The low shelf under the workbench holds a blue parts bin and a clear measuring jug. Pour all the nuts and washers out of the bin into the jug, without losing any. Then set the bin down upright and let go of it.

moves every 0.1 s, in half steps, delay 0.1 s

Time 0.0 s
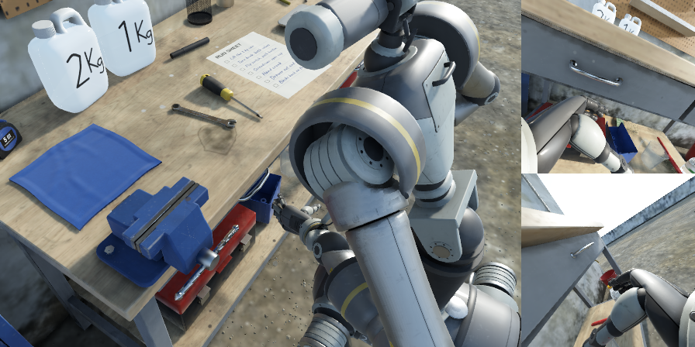C547 R573710498432528568571499571081t513490603i518589604m503590605r489590602l476588586e645657473 L527698408523546586597500474081t513510603i518411604m503411605r489410602l476412586e565658294

hold
R499504502497500503500 L500500496
R497510507490502509500 L497498490
R497516514484504513500 L497494481
R496520516480504518500 L495492470
R495522517477504521500 L492490460
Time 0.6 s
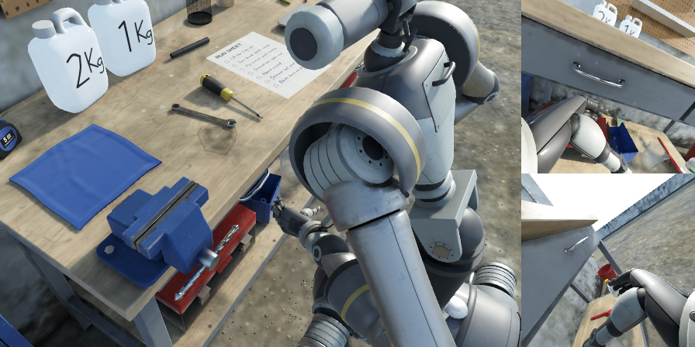C547 R572712500431529567572511569081t513490603i518589604m503590605r489590602l476588586e645656474 L526698405523546586597500474081t513510603i518411604m503411605r489410602l476412586e565656292

R495526519473504524500 L491488453
R493528523473504526500 L491486447
R494528521473506524500 L490486442
R494528521473506524500 L487484439
R492528520473504524500 L487484435
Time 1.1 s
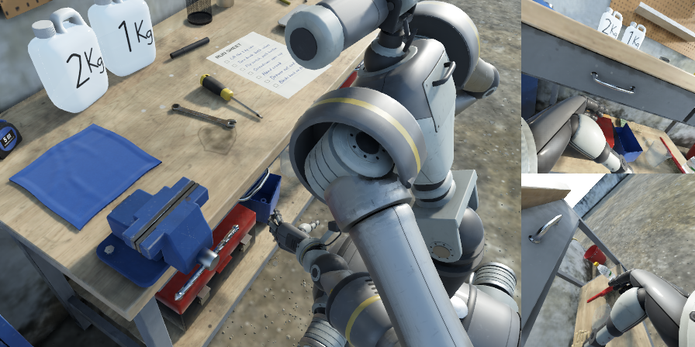C547 R571719505428528563569542559081t513490603i518589604m503590605r489590602l476588586e645654477 L523694391523546586597500474081t513510603i518411604m503411605r489410602l476412586e565643284

R493528523471504525500 L488484433
R493528523471504525500 L488484433
R494528521473504524500 L489486435
R494528521473504524500 L488486437
R494526521473504524500 L489486442e512448496
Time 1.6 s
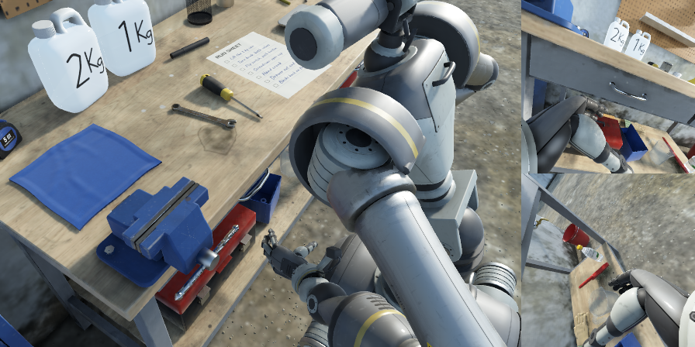C547 R569727511424526559557570542081t513490603i518589604m503590605r489590602l476588586e645650481 L520690373524546586596500474081t513510603i518411604m503411605r489410602l476412586e566625279

R494528521473506524500 L489486446
R495526519474504522500 L491488451
R493522517477504521500 L493490458
R496520516480504518500 L495492470
R497518512484502513500 L495496479
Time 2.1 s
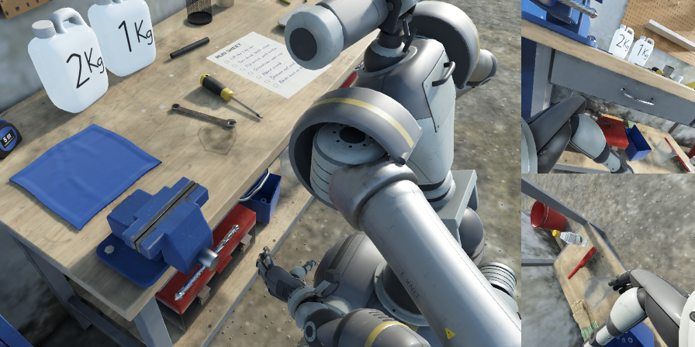C547 R567734516421523557542588521081t513490603i518589604m503590605r489590602l476588586e644648484 L518686360523546586597500474081t513510603i518411604m503411605r489410602l476412586e568613278

R497510507490500509500 L498498488
R499504504
hold
L500500500
hold
R503506499498500499500 L500506500
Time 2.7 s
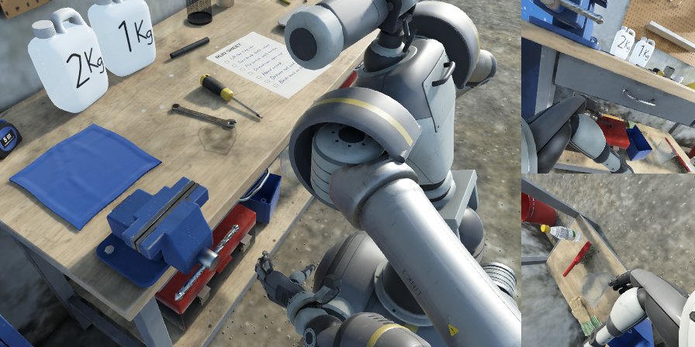C547 R566736517420523556537592516081t513490603i518589604m503590605r489590602l476588586e644648484 L517686358523546586597500474081t513510603i518411604m503411605r489410602l476412586e568611278

R505522498499500497500e490508513 L501518498499500497500e478500502
R506540496499500497500e483518521 L501534498e460502508
R503552497499500497500e481530521 L500548500499500497500e456512513
R503556499e482538512 L500554500e461526512
R501546498500500500500e486536509 L503548499500500500500e469526514
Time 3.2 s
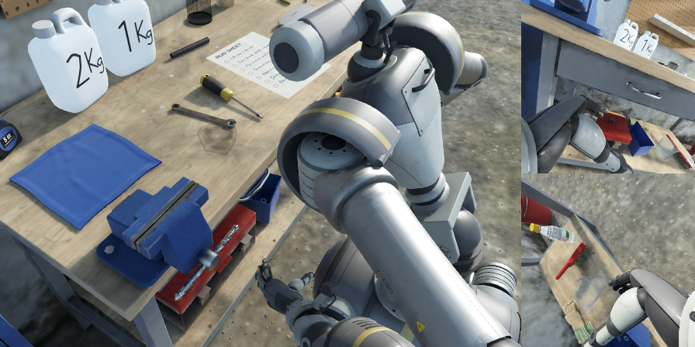C547 R568745516421525556539591514081t513490603i518589604m503590605r489590602l476588586e641652487 L518694357524546585597497474081t513510603i518411604m503411605r489410602l476412586e561612279

R500540500e488532508 L500542500e473524515
R497538503e490530509 L499540502e473522513
R497536501501500503500e488532508 L500540500e471526512
R495536502e489534506 L500540500501500503500e470528510
R494530504501500503500e491530507 L497532501e471524508
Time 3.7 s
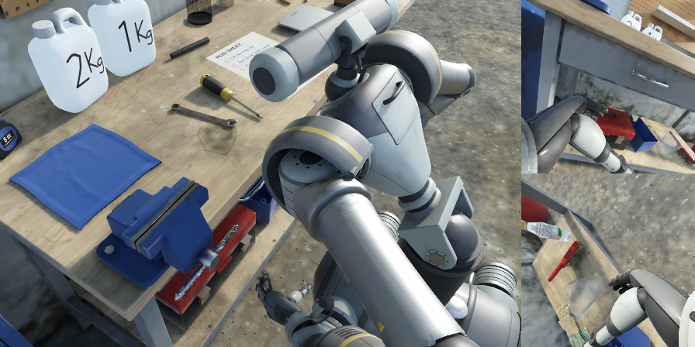C547 R568757516421525556538591514081t513490603i518589604m503590605r489590602l476588586e638662489 L518706357524546585597498474081t513510603i518411604m503411605r489410602l476412586e553619283

R491516505501500503500e494518510 L497520503501500503500e474514507
R494502504501500503500e497506507 Le484504502
L500500500
hold
hold
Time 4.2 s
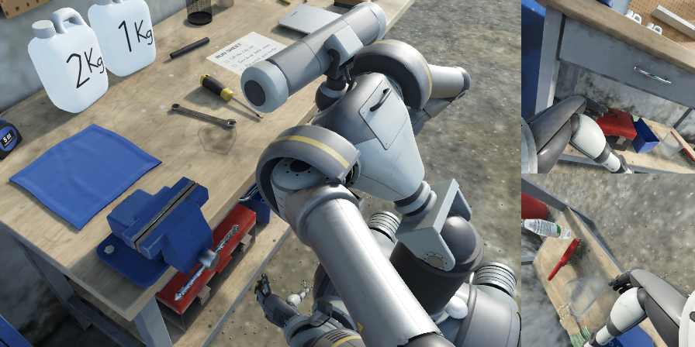C547 R566759517420523556537592515081t513490603i518589604m503590605r489590602l476588586e636666491 L517709358523546586597500474081t513510603i518411604m503411605r489410602l476412586e548622284

hold
hold
R500502500499504502500
R499502502496508505500
R500502504494512509500e498504499
R500502506493516512500
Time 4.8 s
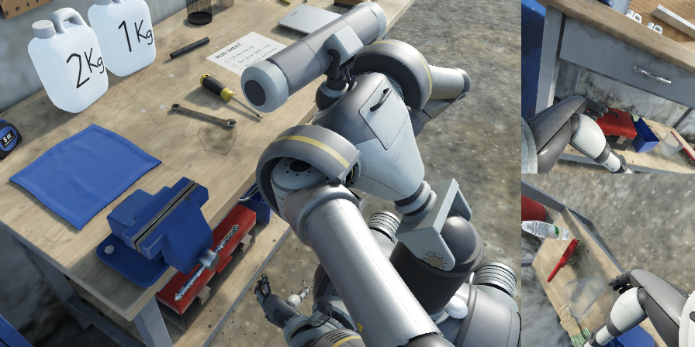C547 R566759517422522558536592513081t513490603i518589604m503590605r489590602l476588586e636666490 L517710358523546586597499474081t513510603i518411604m503411605r489410602l476412586e548622284

R497502507490522515500e498510495
R496504509486528518500e498512495
R498506510485532522500e498512495
R498506510483538526500e497516490
R496506511482542529500e498518488
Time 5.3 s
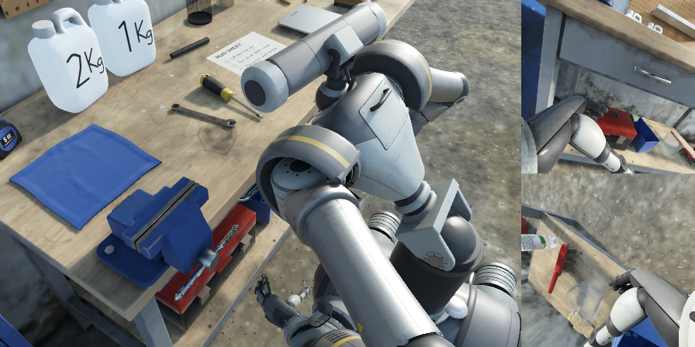C547 R566760520433517572522598497081t513490603i518589604m503590605r489590602l476588586e636669489 L517710358523546586597499474081t513510603i518411604m503411605r489410602l476412586e548622284

R496508511480546533500e496520488
R494510510479548537500e496520488
R494512509476552540500e494522487
R493514506474556544500e493526486
R490514505473558547500e492524488
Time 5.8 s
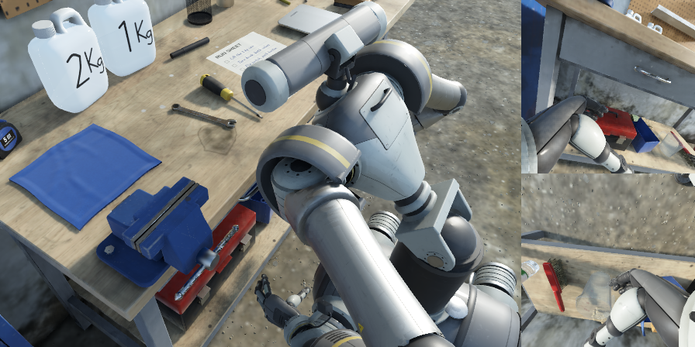C547 R566762523464517592484596476081t513490603i518589604m503590605r489590602l476588586e635674486 L517710358523546586597499474081t513510603i518411604m503411605r489410602l476412586e548622284

R487516501470560548500e491526486
R483518500469562550500e489528485
R479520498469564552500e487530484
R475518497467566556500e485530483
R471518493467568556500e485530483
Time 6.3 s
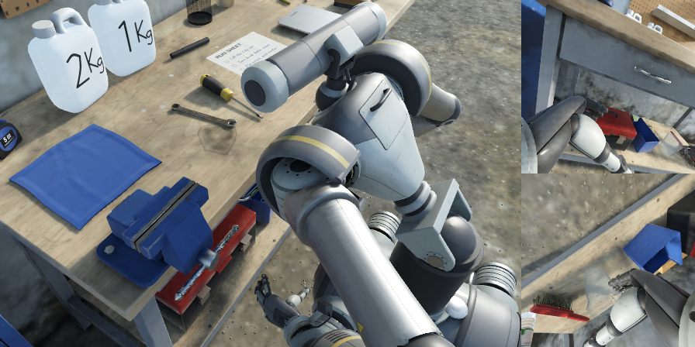C547 R563768524507537593430569478081t513490603i518589604m503590605r489590602l476588586e632682482 L517710358523546586597499474081t513510603i518411604m503411605r489410602l476412586e548622284

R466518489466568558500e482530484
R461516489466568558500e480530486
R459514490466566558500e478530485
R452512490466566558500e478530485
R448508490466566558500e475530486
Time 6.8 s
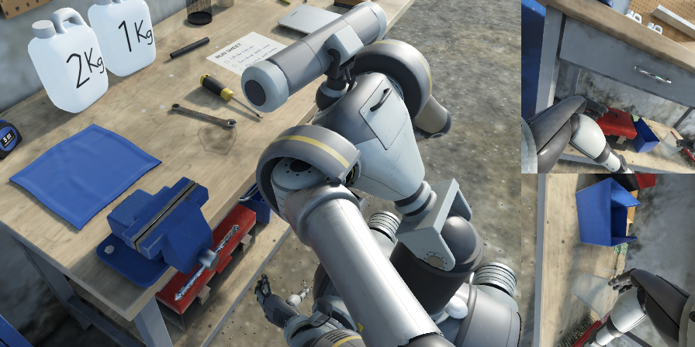C547 R554773520529573562404521519081t513490603i518589604m503590605r489590602l476588586e627690477 L517710358523546586597499474081t513510603i518411604m503411605r489410602l476412586e548622284

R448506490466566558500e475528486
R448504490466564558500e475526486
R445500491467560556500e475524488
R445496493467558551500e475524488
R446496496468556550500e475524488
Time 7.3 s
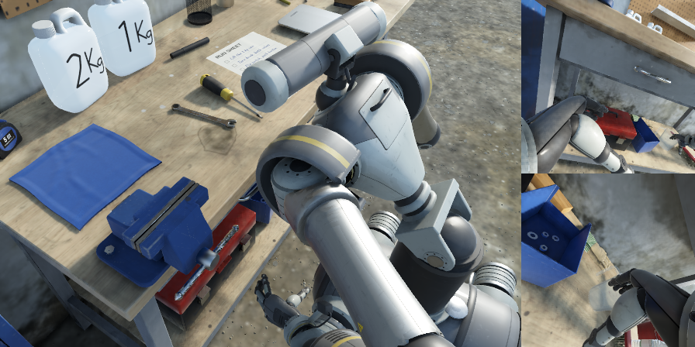C547 R539775517508597522430490571081t513490603i518589604m503590605r489590602l476588586e620698474 L517710358523546586597499474081t513510603i518411604m503411605r489410602l476412586e548622284

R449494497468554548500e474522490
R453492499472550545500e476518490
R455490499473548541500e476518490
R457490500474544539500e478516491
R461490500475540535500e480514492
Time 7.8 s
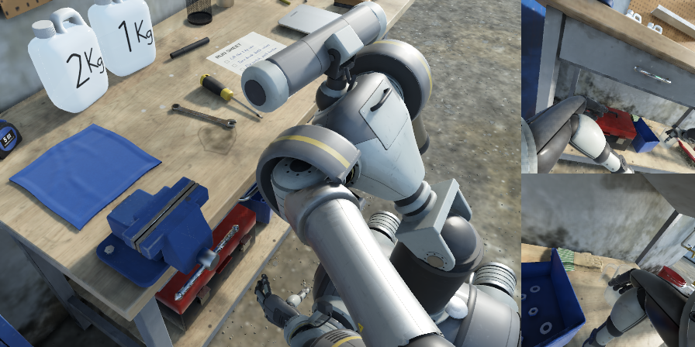C547 R525773515471596499477494597081t513490603i518589604m503590605r489590602l476588586e613703471 L517710358523546586597499474081t513510603i518411604m503411605r489410602l476412586e548622284

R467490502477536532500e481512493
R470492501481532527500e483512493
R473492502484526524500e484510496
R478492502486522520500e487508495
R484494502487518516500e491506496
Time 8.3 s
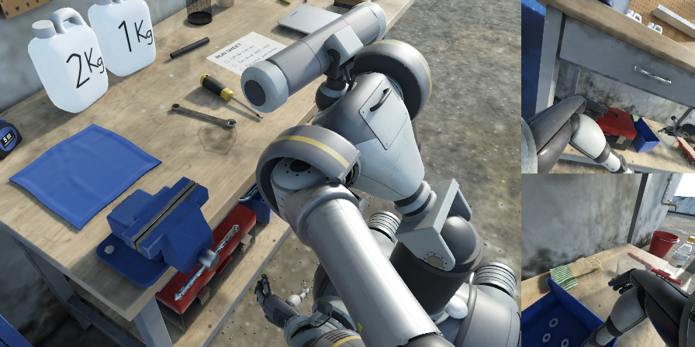C547 R515771515444583495508512599081t513490603i518589604m503590605r489590602l476588586e608707469 L517710358523546586597499474081t513510603i518411604m503411605r489410602l476412586e548622284

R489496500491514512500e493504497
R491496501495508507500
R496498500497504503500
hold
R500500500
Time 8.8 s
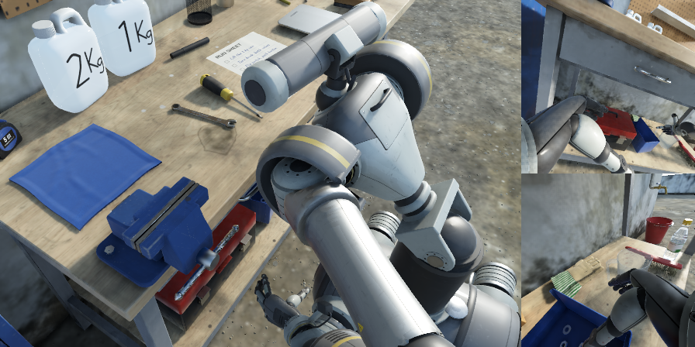C547 R512769515436576496518521596081t513490603i518589604m503590605r489590602l476588586e606708468 L517710358523546586597499474081t513510603i518411604m503411605r489410602l476412586e548622284

hold
hold
R483506506t500502501i500498501m500497500r500497500l500498501
R463514513t500506501i500494501m500494500r500494500l500496502
R448530518t500509501i500491501m500491500r500491500l500493503
R444546521t500511500i500490500m500489500r500490500l500493503
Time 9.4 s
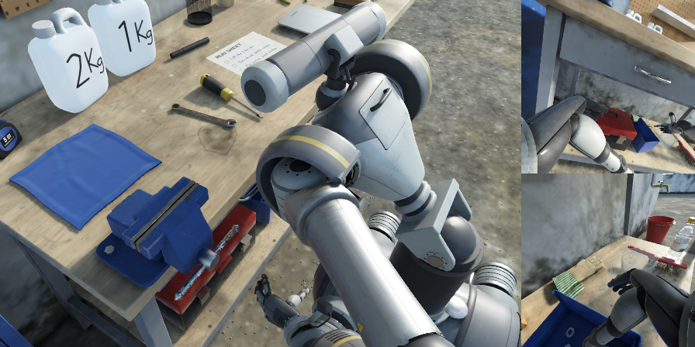C547 R506771517436576495518521596079t513493604i518585605m503586605r490586602l476585587e602709469 L517710358523546586597499474081t513510603i518411604m503411605r489410602l476412586e548622284

R450562519t500511500i500490500m500489500r500489500e426518507
R457570515502498501500t500511500i500489500m500489500r500489500l500495503
R471566512t500511500i500489500m500489500r500489500l501493502
R483556506500500500500t500512500i500489500m500488500r500489500l501490502
R492544503t500511500i500489500m500488500r500489500l500489501
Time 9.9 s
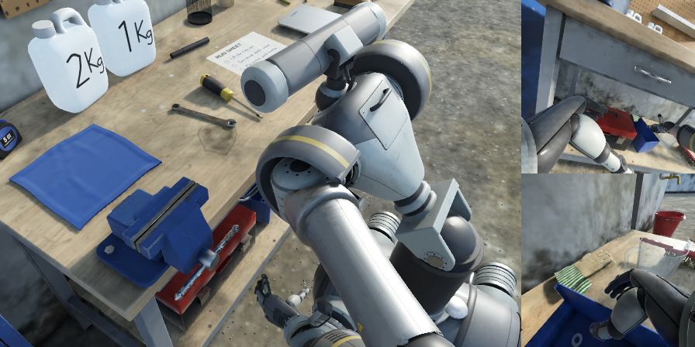C547 R495788522435576495517520596046t513510604i518568605m503569605r490569602l477575591e583714470 L517710358523546586597499474081t513510603i518411604m503411605r489410602l476412586e548622284

R496530500t500510500m500490500r500490500l500489500
R498516499t500502500i500495500m500495500r500495500l500489500
Rt500503500i500496500m500497500r500496500l500496500
Rt500499500i500499500m500499500l500496500
Rt501509498i500495499m500497499
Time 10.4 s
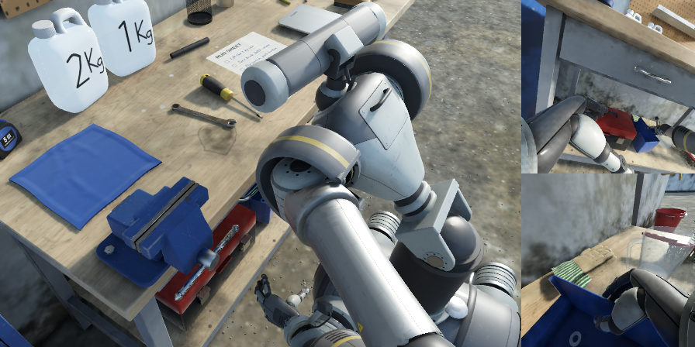C547 R494794522435576495517520596026t513519605i518558605m503558605r490558602l477561592e577715468 L517710358523546586597499474081t513510603i518411604m503411605r489410602l476412586e548622284

Rt500501500i500498500m500498500r500498500l500499500
Rt500503500i500495500m500495500r500495500l500496500
Rt499502501r500495500l500495500
Ri500495500m500495500r500495500l500495500
Rt500504500i500495500m500495500r500495500l500495500
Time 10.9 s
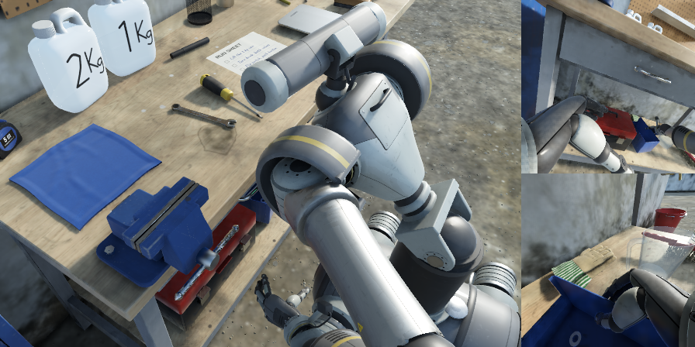C547 R494793522435576495517520596016t513524604i518553605m503553605r490553602l477555592e577715468 L517710358523546586597499474081t513510603i518411604m503411605r489410602l476412586e548622284

Rt500505500i500495500m500495500r500495500l500495500
Rt500505500i500495500m500495500r500495500l500494500
Rt500505500i500494500m500495500r500494500l500494500
Rt500505500i500494500m500499500r500494500l500494500
R500500500t500505500i500500499
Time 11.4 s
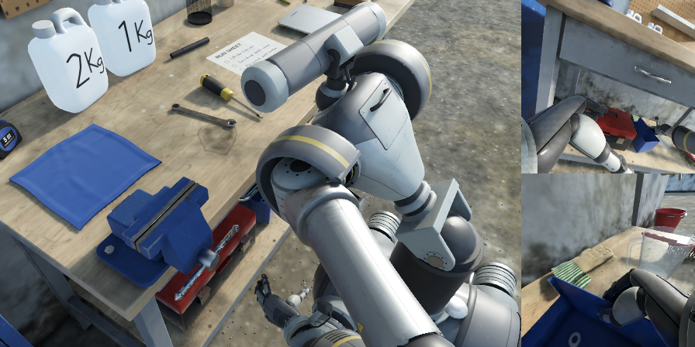C547 R494793522436576496517520596003t513530605i518546606m503546606r489545603l476547592e577715468 L517710358523546586597499474081t513510603i518411604m503411605r489410602l476412586e548622284

Rt500503499i500498499m500498499r500498499l501497500
Rt502515494i499491496m500495498r501496498l501495500
R502498501t503526486i499484493m500491496r501495498
R509492499499498497500t504532482i498481491m501491495r501494497
R517484496495498496500m501492496l501498499
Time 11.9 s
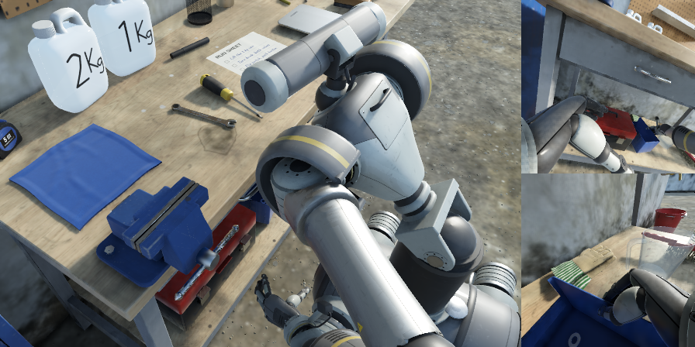C547 R495793522436576495517520596000t512533604i516543605m503544605r490543603l477541592e577715468 L517710358523546586597499474081t513510603i518411604m503411605r489410602l476412586e548622284

R529476492492496493500l501498499
R541466488491494490500l500498499e562480533 L500500500
R553458485486494486500l500499499
R559454482483496483500l500498499
R557462480481496482500
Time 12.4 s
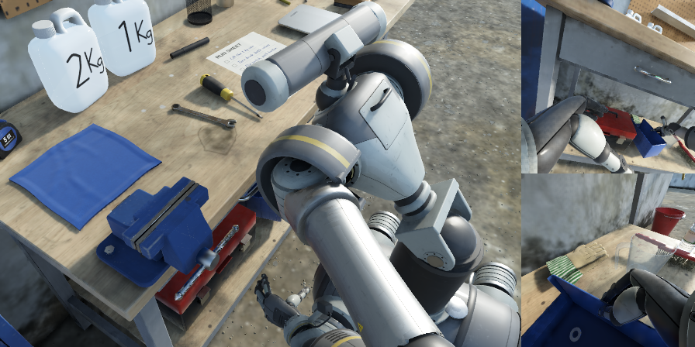C547 R505786519444582487516526595000t512532604i518542605m504544605r489543602l477541592e591711474 L517710358523546586597499474081t513510603i518411604m503411605r489410602l476412586e548622284

R550470481481498484500
R540480486482502486500
R530486490485502490500
R516494493
R504496500e502494512
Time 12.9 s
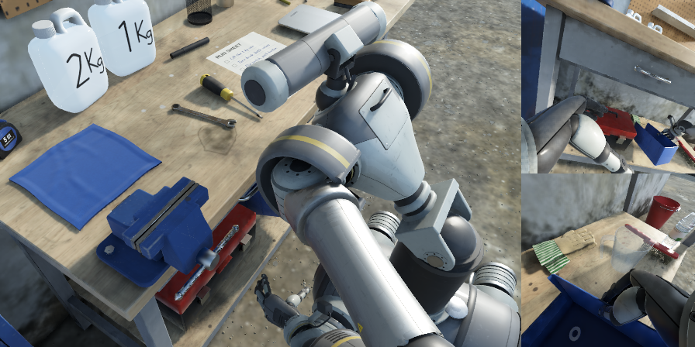C547 R517780514455586475520536591000t512532604i518543605m504544605r489543602l477540592e602705480 L517710358523546586597499474081t513510603i518411604m503411605r489410602l476412586e548622284

Re499496508
R499496502496502500500
Rt505531483l502499500
R500498500
R503498499
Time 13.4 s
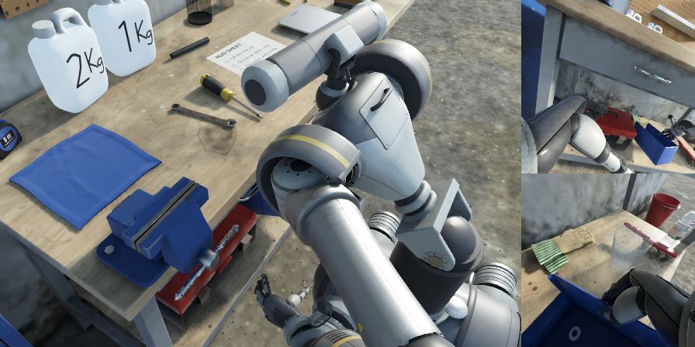C547 R517780514454585475520538590000t513532604i518543605m504544605r489543602l477541592e602704481 L517710358523546586597499474081t513510603i518411604m503411605r489410602l476412586e548622284

R508498497493504497500
R516498493487510495500
R521496489481514493500
R527496487478518491500
R529494488475522492500
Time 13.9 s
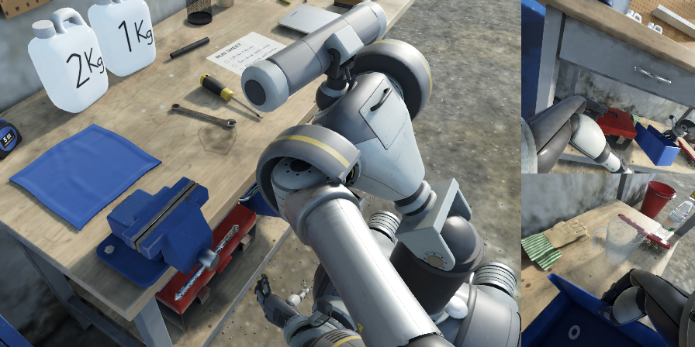C547 R520780512456585471529545585000t513532604i518543605m504544605r489543602l478541592e603704480 L517710358523546586597499474081t513510603i518411604m503411605r489410602l476412586e548622284

R529494488475524492500
R525492491474524494500l500498499
R524492492473524498500
R523492496472526500500
R520490497473526502500e512494503
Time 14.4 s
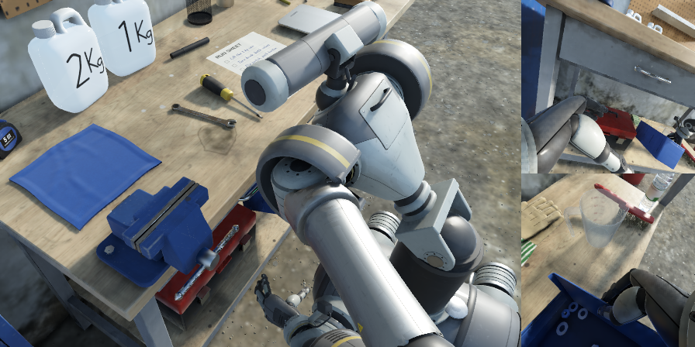C547 R527778509452579463548559564000t513533604i518543605m504544605r489543602l477540592e606703480 L517710358523546586597499474081t513510603i518411604m503411605r489410602l476412586e548622284

R518488498473526504500e512494503
R519486501474526505500e513494499
R516484502476526508500e514496497
R516484504476526508500e515496495
R514482508475526509500e514496493
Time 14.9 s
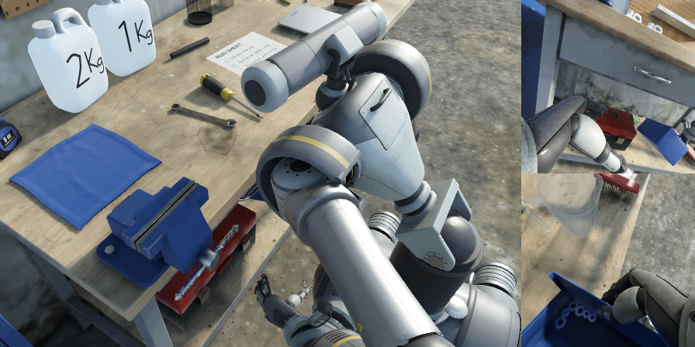C547 R532775509439568460558573536000t513533604i518543605m504544605r489543602l477540592e609702479 L517710358523546586597499474081t513510603i518411604m503411605r489410602l476412586e548622284

R513482510477528510500e514496491
R513482511480528513500e513498488
R511482515481528516500t504530483i498481490m500491495r501496498e514498486
R509482521482526519500
R506482528486526520500
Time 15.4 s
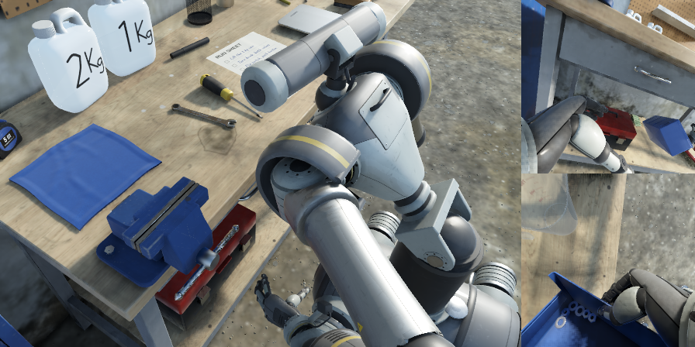C547 R534770512423554466555583507000t513533604i518543605m504544605r490543602l477540592e612701477 L517710358523546586597499474081t513510603i518411604m503411605r489410602l476412586e548622284

R505482536489526522500
R502480544490526524500
R498480549493526528500
R497482551497524529500
R498484549500524528500
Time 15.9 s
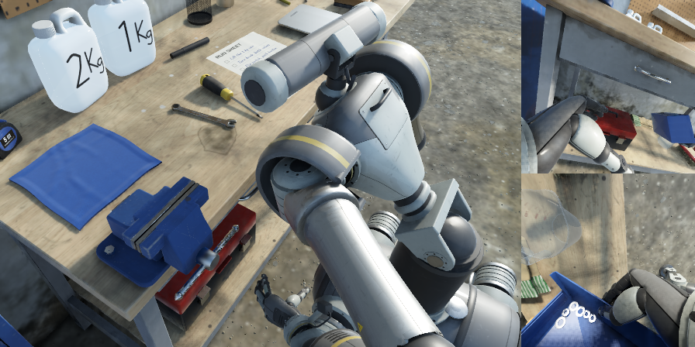C547 R534765524407534483536593489000t513533604i517543605m503544605r490543602l477539591e612703474 L517710358523546586597499474081t513510603i518411604m503411605r489410602l476412586e548622284

R498486544500522528500
R497488535499520525500
R498494527497518523500
R500498517499514519500
R500498511500510515500
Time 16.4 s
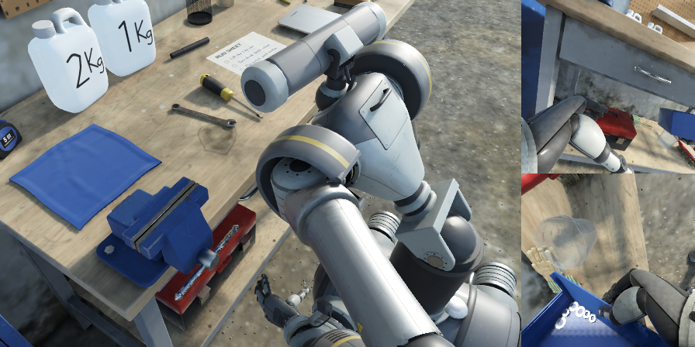C547 R533762535401513501512598484000t513533604i517543605m503544605r490543602l477539591e608706471 L517710358523546586597499474081t513510603i518411604m503411605r489410602l476412586e548622284

hold
R499498502
hold
hold
R504506506497502507500
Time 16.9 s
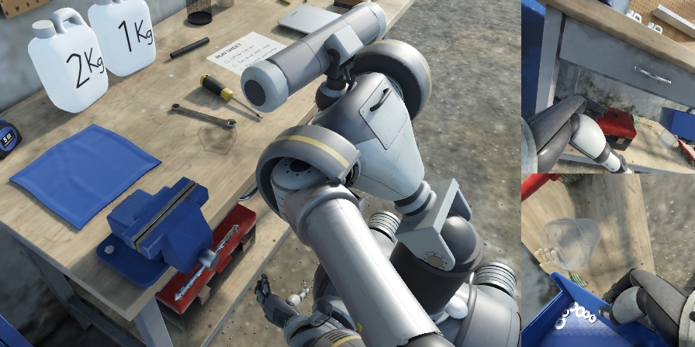C547 R533761536400509504508598484000t513533604i517543605m503544605r490543602l477539591e607707470 L517710358523546586597499474081t513510603i518411604m503411605r489410602l476412586e548622284

R507516514494506515500t504529484i499480489r500497499
R512524520493508519500
R511528521491510522500
R510528519490512524500
R507526516490514524500
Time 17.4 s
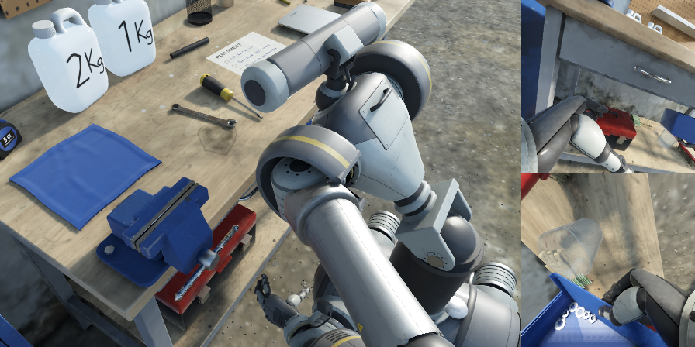C547 R536767540401495511493597478000t513533604i517543605m503544605r489543602l477539591e601709472 L517710358523546586597499474081t513510603i518411604m503411605r489410602l476412586e548622284

R502520507489514523500l499500500
R497516501489512522500
R494512498493512519500
R493510495495512517500
R493508495494512515500
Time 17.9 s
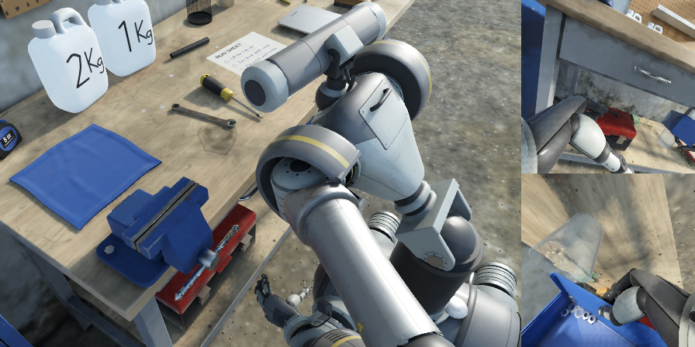C547 R535771542405478524472592473000t513533604i517543605m503544605r489543602l476540592e592710475 L517710358523546586597499474081t513510603i518411604m503411605r489410602l476412586e548622284

R493506495494514515500
R493502497495514517500
R493502497495512517500
R494500500495510517500
R494496500493510517500
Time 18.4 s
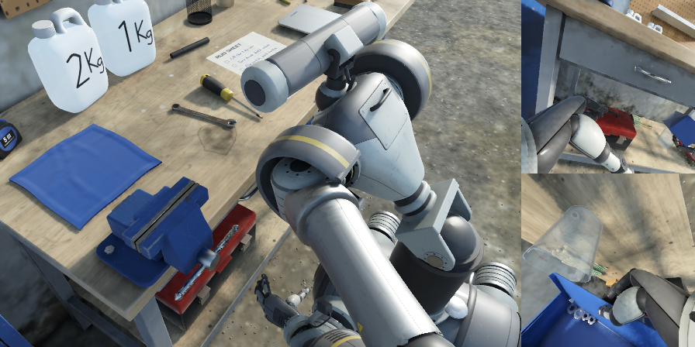C547 R534773541413467536456586473000t513533604i517543605m503543605r489543602l476540592e586712474 L517710358523546586597499474081t513510603i518411604m503411605r489410602l476412586e548622284

R496494499493510517500
R496494499495510517500
R496494500496508516500t503529484l501499500
R496494500497506512500
R498496499500504506500
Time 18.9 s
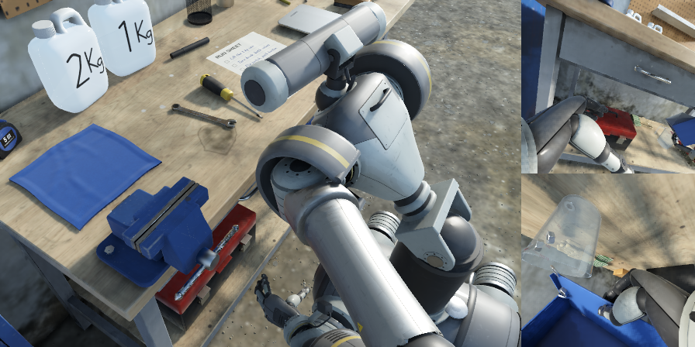C547 R533771542422457545442577473000t513533604i517543605m503543604r489542602l477540592e582712475 L517710358523546586597499474081t513510603i518411604m503411605r489410602l476412586e548622284

hold
hold
Rt502527485i498478488r500499500
Rt501526486i498476487
Rt500525487r501498499
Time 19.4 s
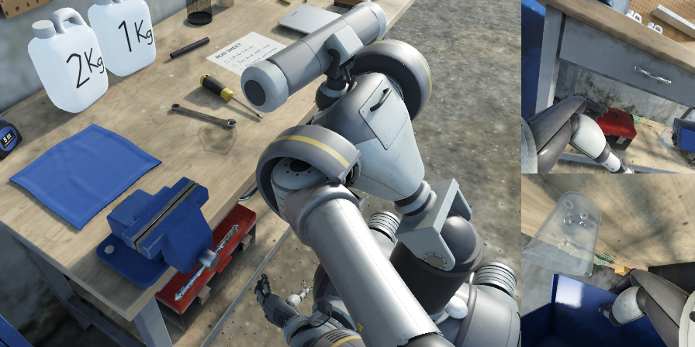C547 R533771542423455546440576474000t515535603i518546606m503542604r490540601l477539592e581712475 L517710358523546586597499474081t513510603i518411604m503411605r489410602l476412586e548622284

hold
hold
Rt498524487i497474486m501495497
R502498501501500498500
R506494502505498493500
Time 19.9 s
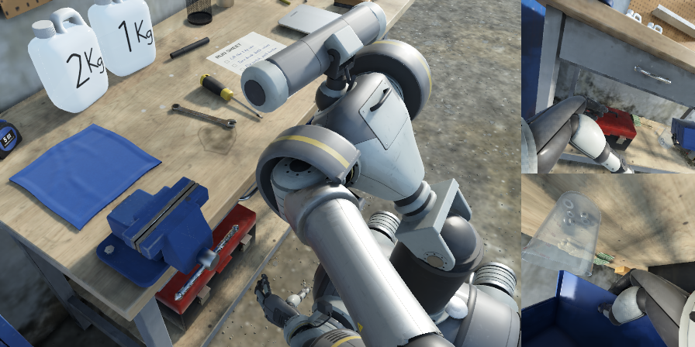C547 R533771542423455546440576474000t516535603i518546606m504541604r491539600l477539592e581712476 L517710358523546586597499474081t513510603i518411604m503411605r489410602l476412586e548622284

R508488501511494489500t497524488
R511484500517492485500
R512484496521490480500
R507486494524488477500
R501488492527486476500t496524487
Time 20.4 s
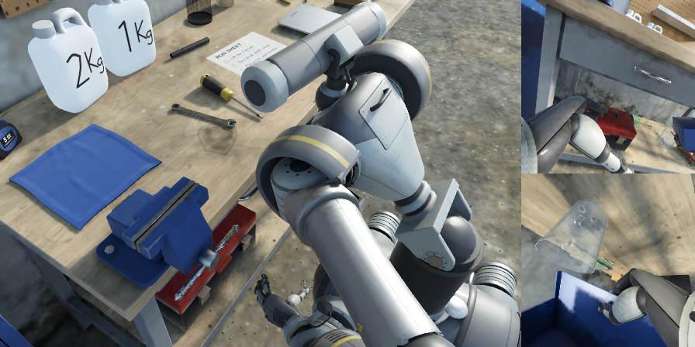C547 R535768541415460535452586481000t516535603i518546606m504542604r491539600l477539592e587713470 L517710358523546586597499474081t513510603i518411604m503411605r489410602l476412586e548622284

R495492490527486476500
R492496488524486477500
R485498488524486477500m500493496r500497498
R481500488525484475500
R477502487525484475500i497477487l502498499
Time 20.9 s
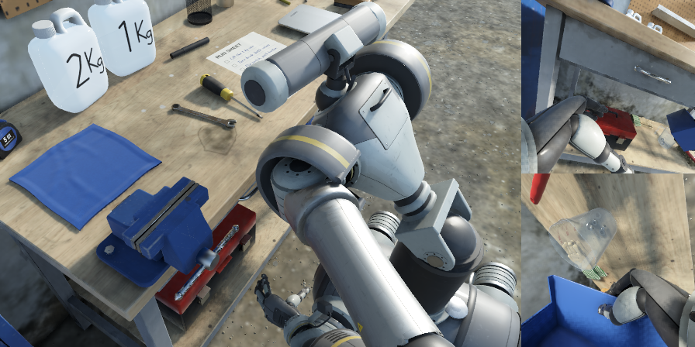C547 R533767537404474514474596498000t514534604i518544606m504543604r490541601l477540592e593713465 L517710358523546586597499474081t513510603i518411604m503411605r489410602l476412586e548622284

R475502486524486477500
R474504485524486477500t499527486i497479489m500494497
R471504486524486477500t501530485i498482490
R471506486524484477500t502530485m499495498
R468508488523486479500
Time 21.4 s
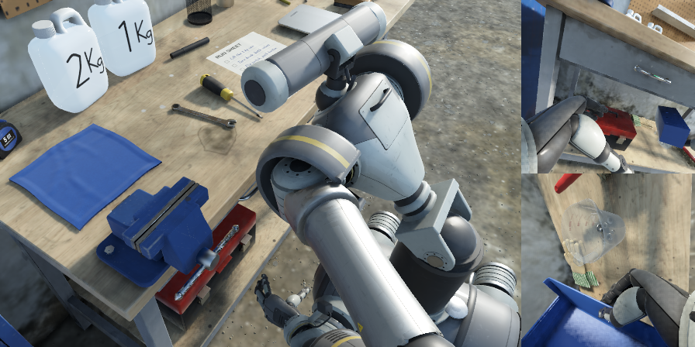C547 R526770533400496497495598519000t511531604i518540605m505542604r489543602l477540592e595713463 L517710358523546586597499474081t513510603i518411604m503411605r489410602l476412586e548622284

R467508487523486479500
R465508486523486479500
R467506487524486477500r501494497
R466508489524486477500
R466508489525486480500t504530485r501493497
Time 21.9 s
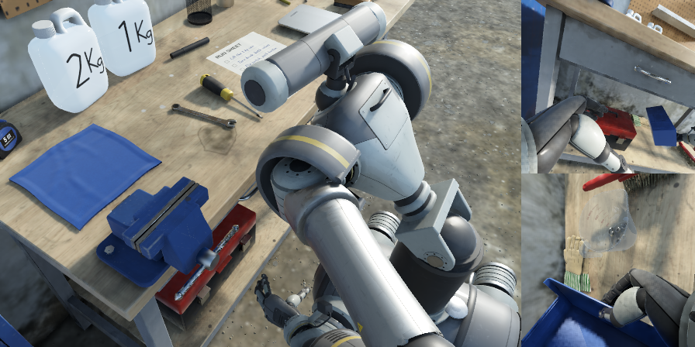C547 R516773529404522484513588545000t510531604i517540604m503543605r489543602l476540592e595713463 L517710358523546586597499474081t513510603i518411604m503411605r489410602l476412586e548622284

R464510488525486480500
R464510488526488478500
R465510490526488478500r502492496
R468510489525488480500
R468510489525486480500
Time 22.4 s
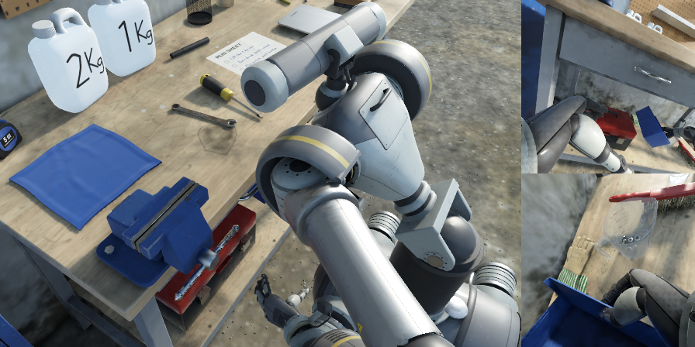C547 R508777526412543482522572566000t510531604i517540604m503543605r489542602l476540592e590715462 L517710358523546586597499474081t513510603i518411604m503411605r489410602l476412586e548622284

R468512489525486480500e474506496
R469512492525488480500e479502505
R471514491525488480500e483500506
R473514492525486480500t505529486m501496498e482500508
R478516491525486480500e480502503
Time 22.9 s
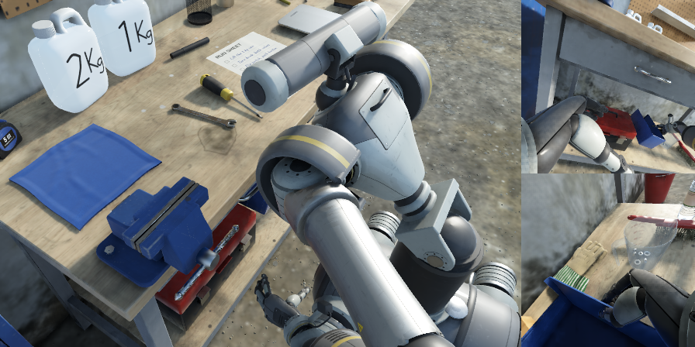C547 R500781524424564485524548584000t510531604i517540605m503543604r489542602l477540592e584716461 L517710358523546586597499474081t513510603i518411604m503411605r489410602l476412586e548622284

R480514492524486482500e480502501
R484514492521488485500e485500505
R489514496519490486500e491500512
R494510498513492488500t505530485r502492495e495500513
R499508497507494492500e497498507
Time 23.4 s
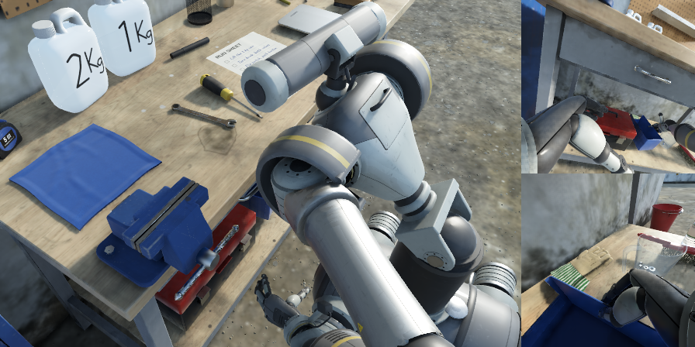C547 R496786522438578493519524595000t511531604i517540605m504542604r489542601l477540592e579716462 L517710358523546585597499474081t513510603i518411604m503411605r489410602l476412586e548622284

R499502497503498497500e498498506
Re500500504
hold
hold
R502508501494500504500
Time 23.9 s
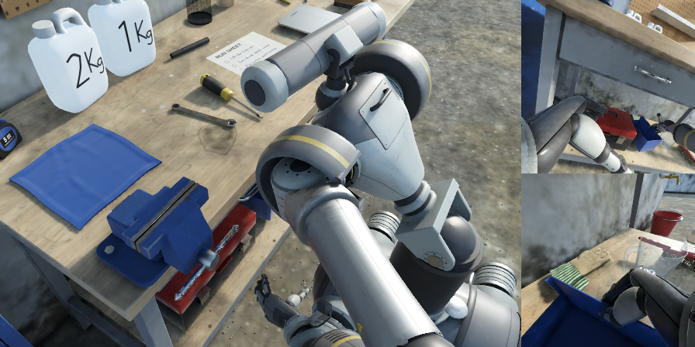C547 R496787522439579494519521596000t511531604i517541605m504542604r490541601l477540592e579716462 L517710358523546586597499474081t513510603i518411604m503411605r489410602l476412586e548622284

R501520503493500508500
R501528503493500508500
R500528500493500508500
R501524498
R500516500497500503500t505529486i498483491m500497499r501493496l501498499
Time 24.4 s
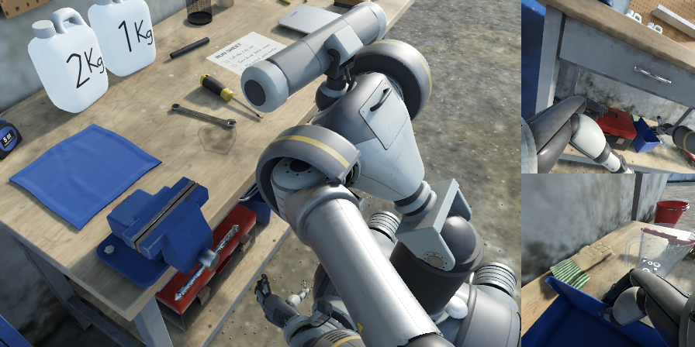C547 R496793522435575491517527595000t512531604i517541605m504542604r490541601l477539592e577716464 L517710358523546586597499474081t513510603i518411604m503411605r489410602l476412586e548622284

R500508500
hold
hold
R501508498500500500500t502516495i499492496m500499500r500497498l500499500
R501506498t499500500i499500500m500500499r499500500l499500500
Rt500499500i500501500m500501500r500501500l500501500
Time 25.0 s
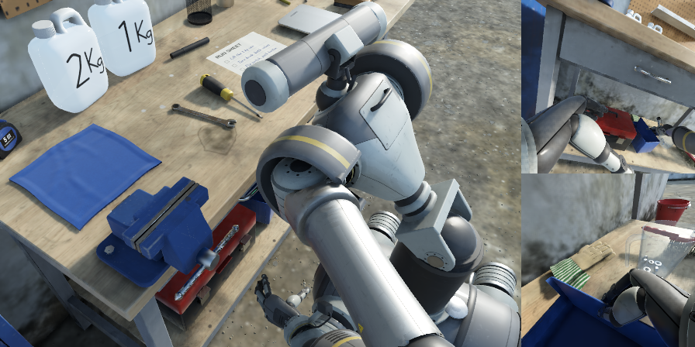C547 R495794523434575491517527595000t513530605i518540605m503542604r490541600l478539591e576716465 L517710358523546586597499474081t513510603i518411604m503411605r489410602l476412586e548622284

R501504498
R501502498t500501499i500501499m500502500r501502500l499502500
R501498498t500500499i500502500m500502500r500502500l500502500
R503488499t500496499i500507500m500506500r500506501l499505500
R503476499t500492500i500514501m500510501r500509501l499511501
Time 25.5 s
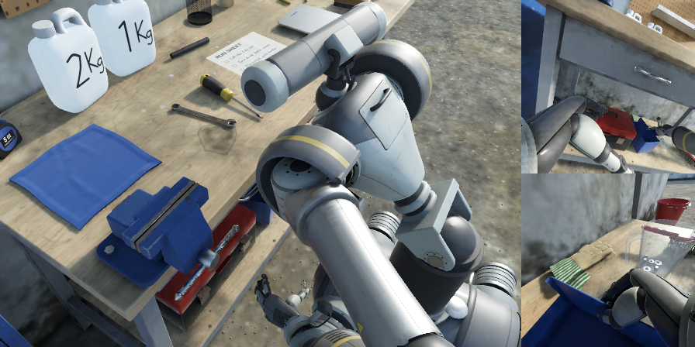C547 R496794522434575490517527595003t513528604i518543605m503544604r491543600l477541591e576716464 L517710358523546586597499474081t513510603i518411604m503411605r489410602l476412586e548622284

R504462500t500491500i500514500m500512501r499513502l499518501
R507450498t500490500i500514500m500513501r499514501l500517501e540496503
R513434494t500490500i500512500m500513500l500516500e552494503
R523424485t500489500i500512500m500513500r500513500l501513499
R543428474t500489500i500511500m500512500r500512501l500513499
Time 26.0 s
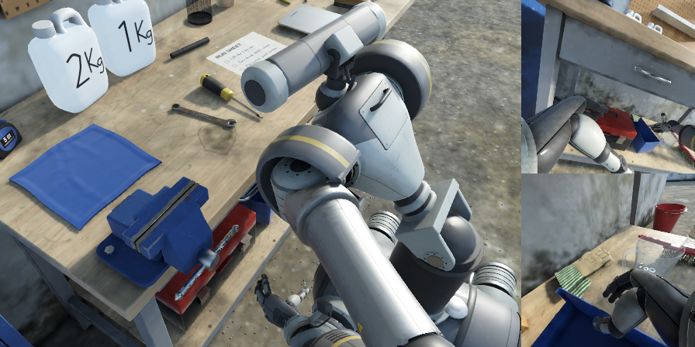C547 R498781521434575491517527595035t512514604i518563605m503562605r489560602l477563592e585715464 L517710358523546586597499474081t513510603i518411604m503411605r489410602l476412586e548622284

R560438463t500488500i500511500m500512500r500513501l500512499
R571454455t500488500i500511500m500511500r500513500l500511498
R575464452t500488500i499511500m500512500r500513499l500509497e585474465
R575472452t500489499i499511500m500511500r500511499l500509496e580470465
R572476453t500491499m500511500r500511500e573468462
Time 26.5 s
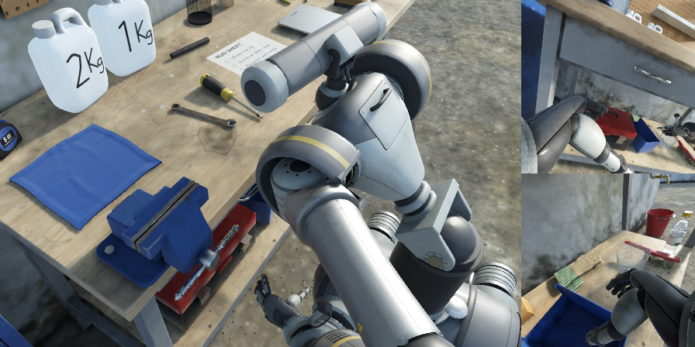C547 R515767510434575491517527595071t512496604i518580605m503580605r490580602l477581590e606711457 L517710358523546586597499474081t513510603i518411604m503411605r489410602l476412586e548622284

R564482457i500504500l499506497
R554484466i500504499r500505500
R541488473l500502499
R530492478m500501500
R518496488
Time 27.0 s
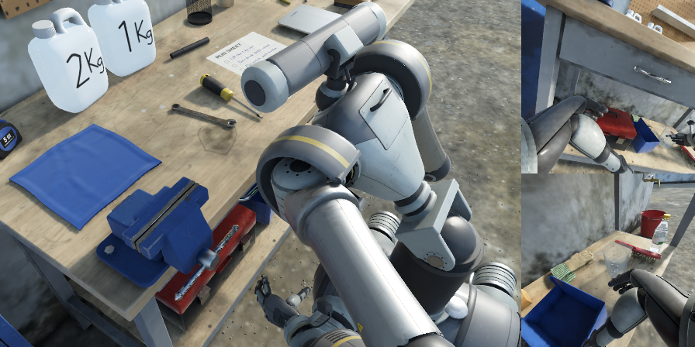C547 R530762501434575490517527595081t512489603i517589604m503589605r489590602l476588586e622703447 L517710358523546586597499474081t513510603i518411604m503411605r489410602l476412586e548622284

hold
hold
R500500500
hold
hold
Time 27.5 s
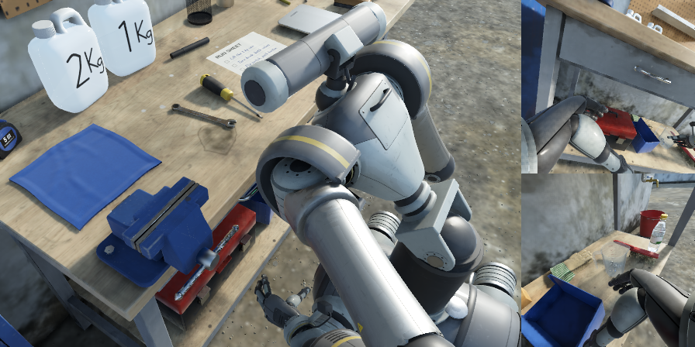C547 R531761500434574490517527595081t512489603i517589604m503590605r489590602l477588586e624701445 L517710358523546586597499474081t513510603i518411604m503411605r489410602l476412586e548622284

hold
hold
hold
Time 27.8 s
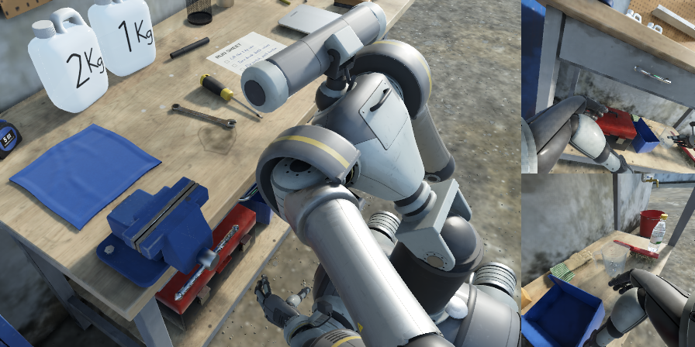C547 R532761500434574490517527595081t512489603i517589604m503590605r489590602l477588586e624701445 L517710358523546586597499474081t513510603i518411604m503411605r489410602l476412586e548622284

hold
hold
hold
hold
hold
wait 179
done
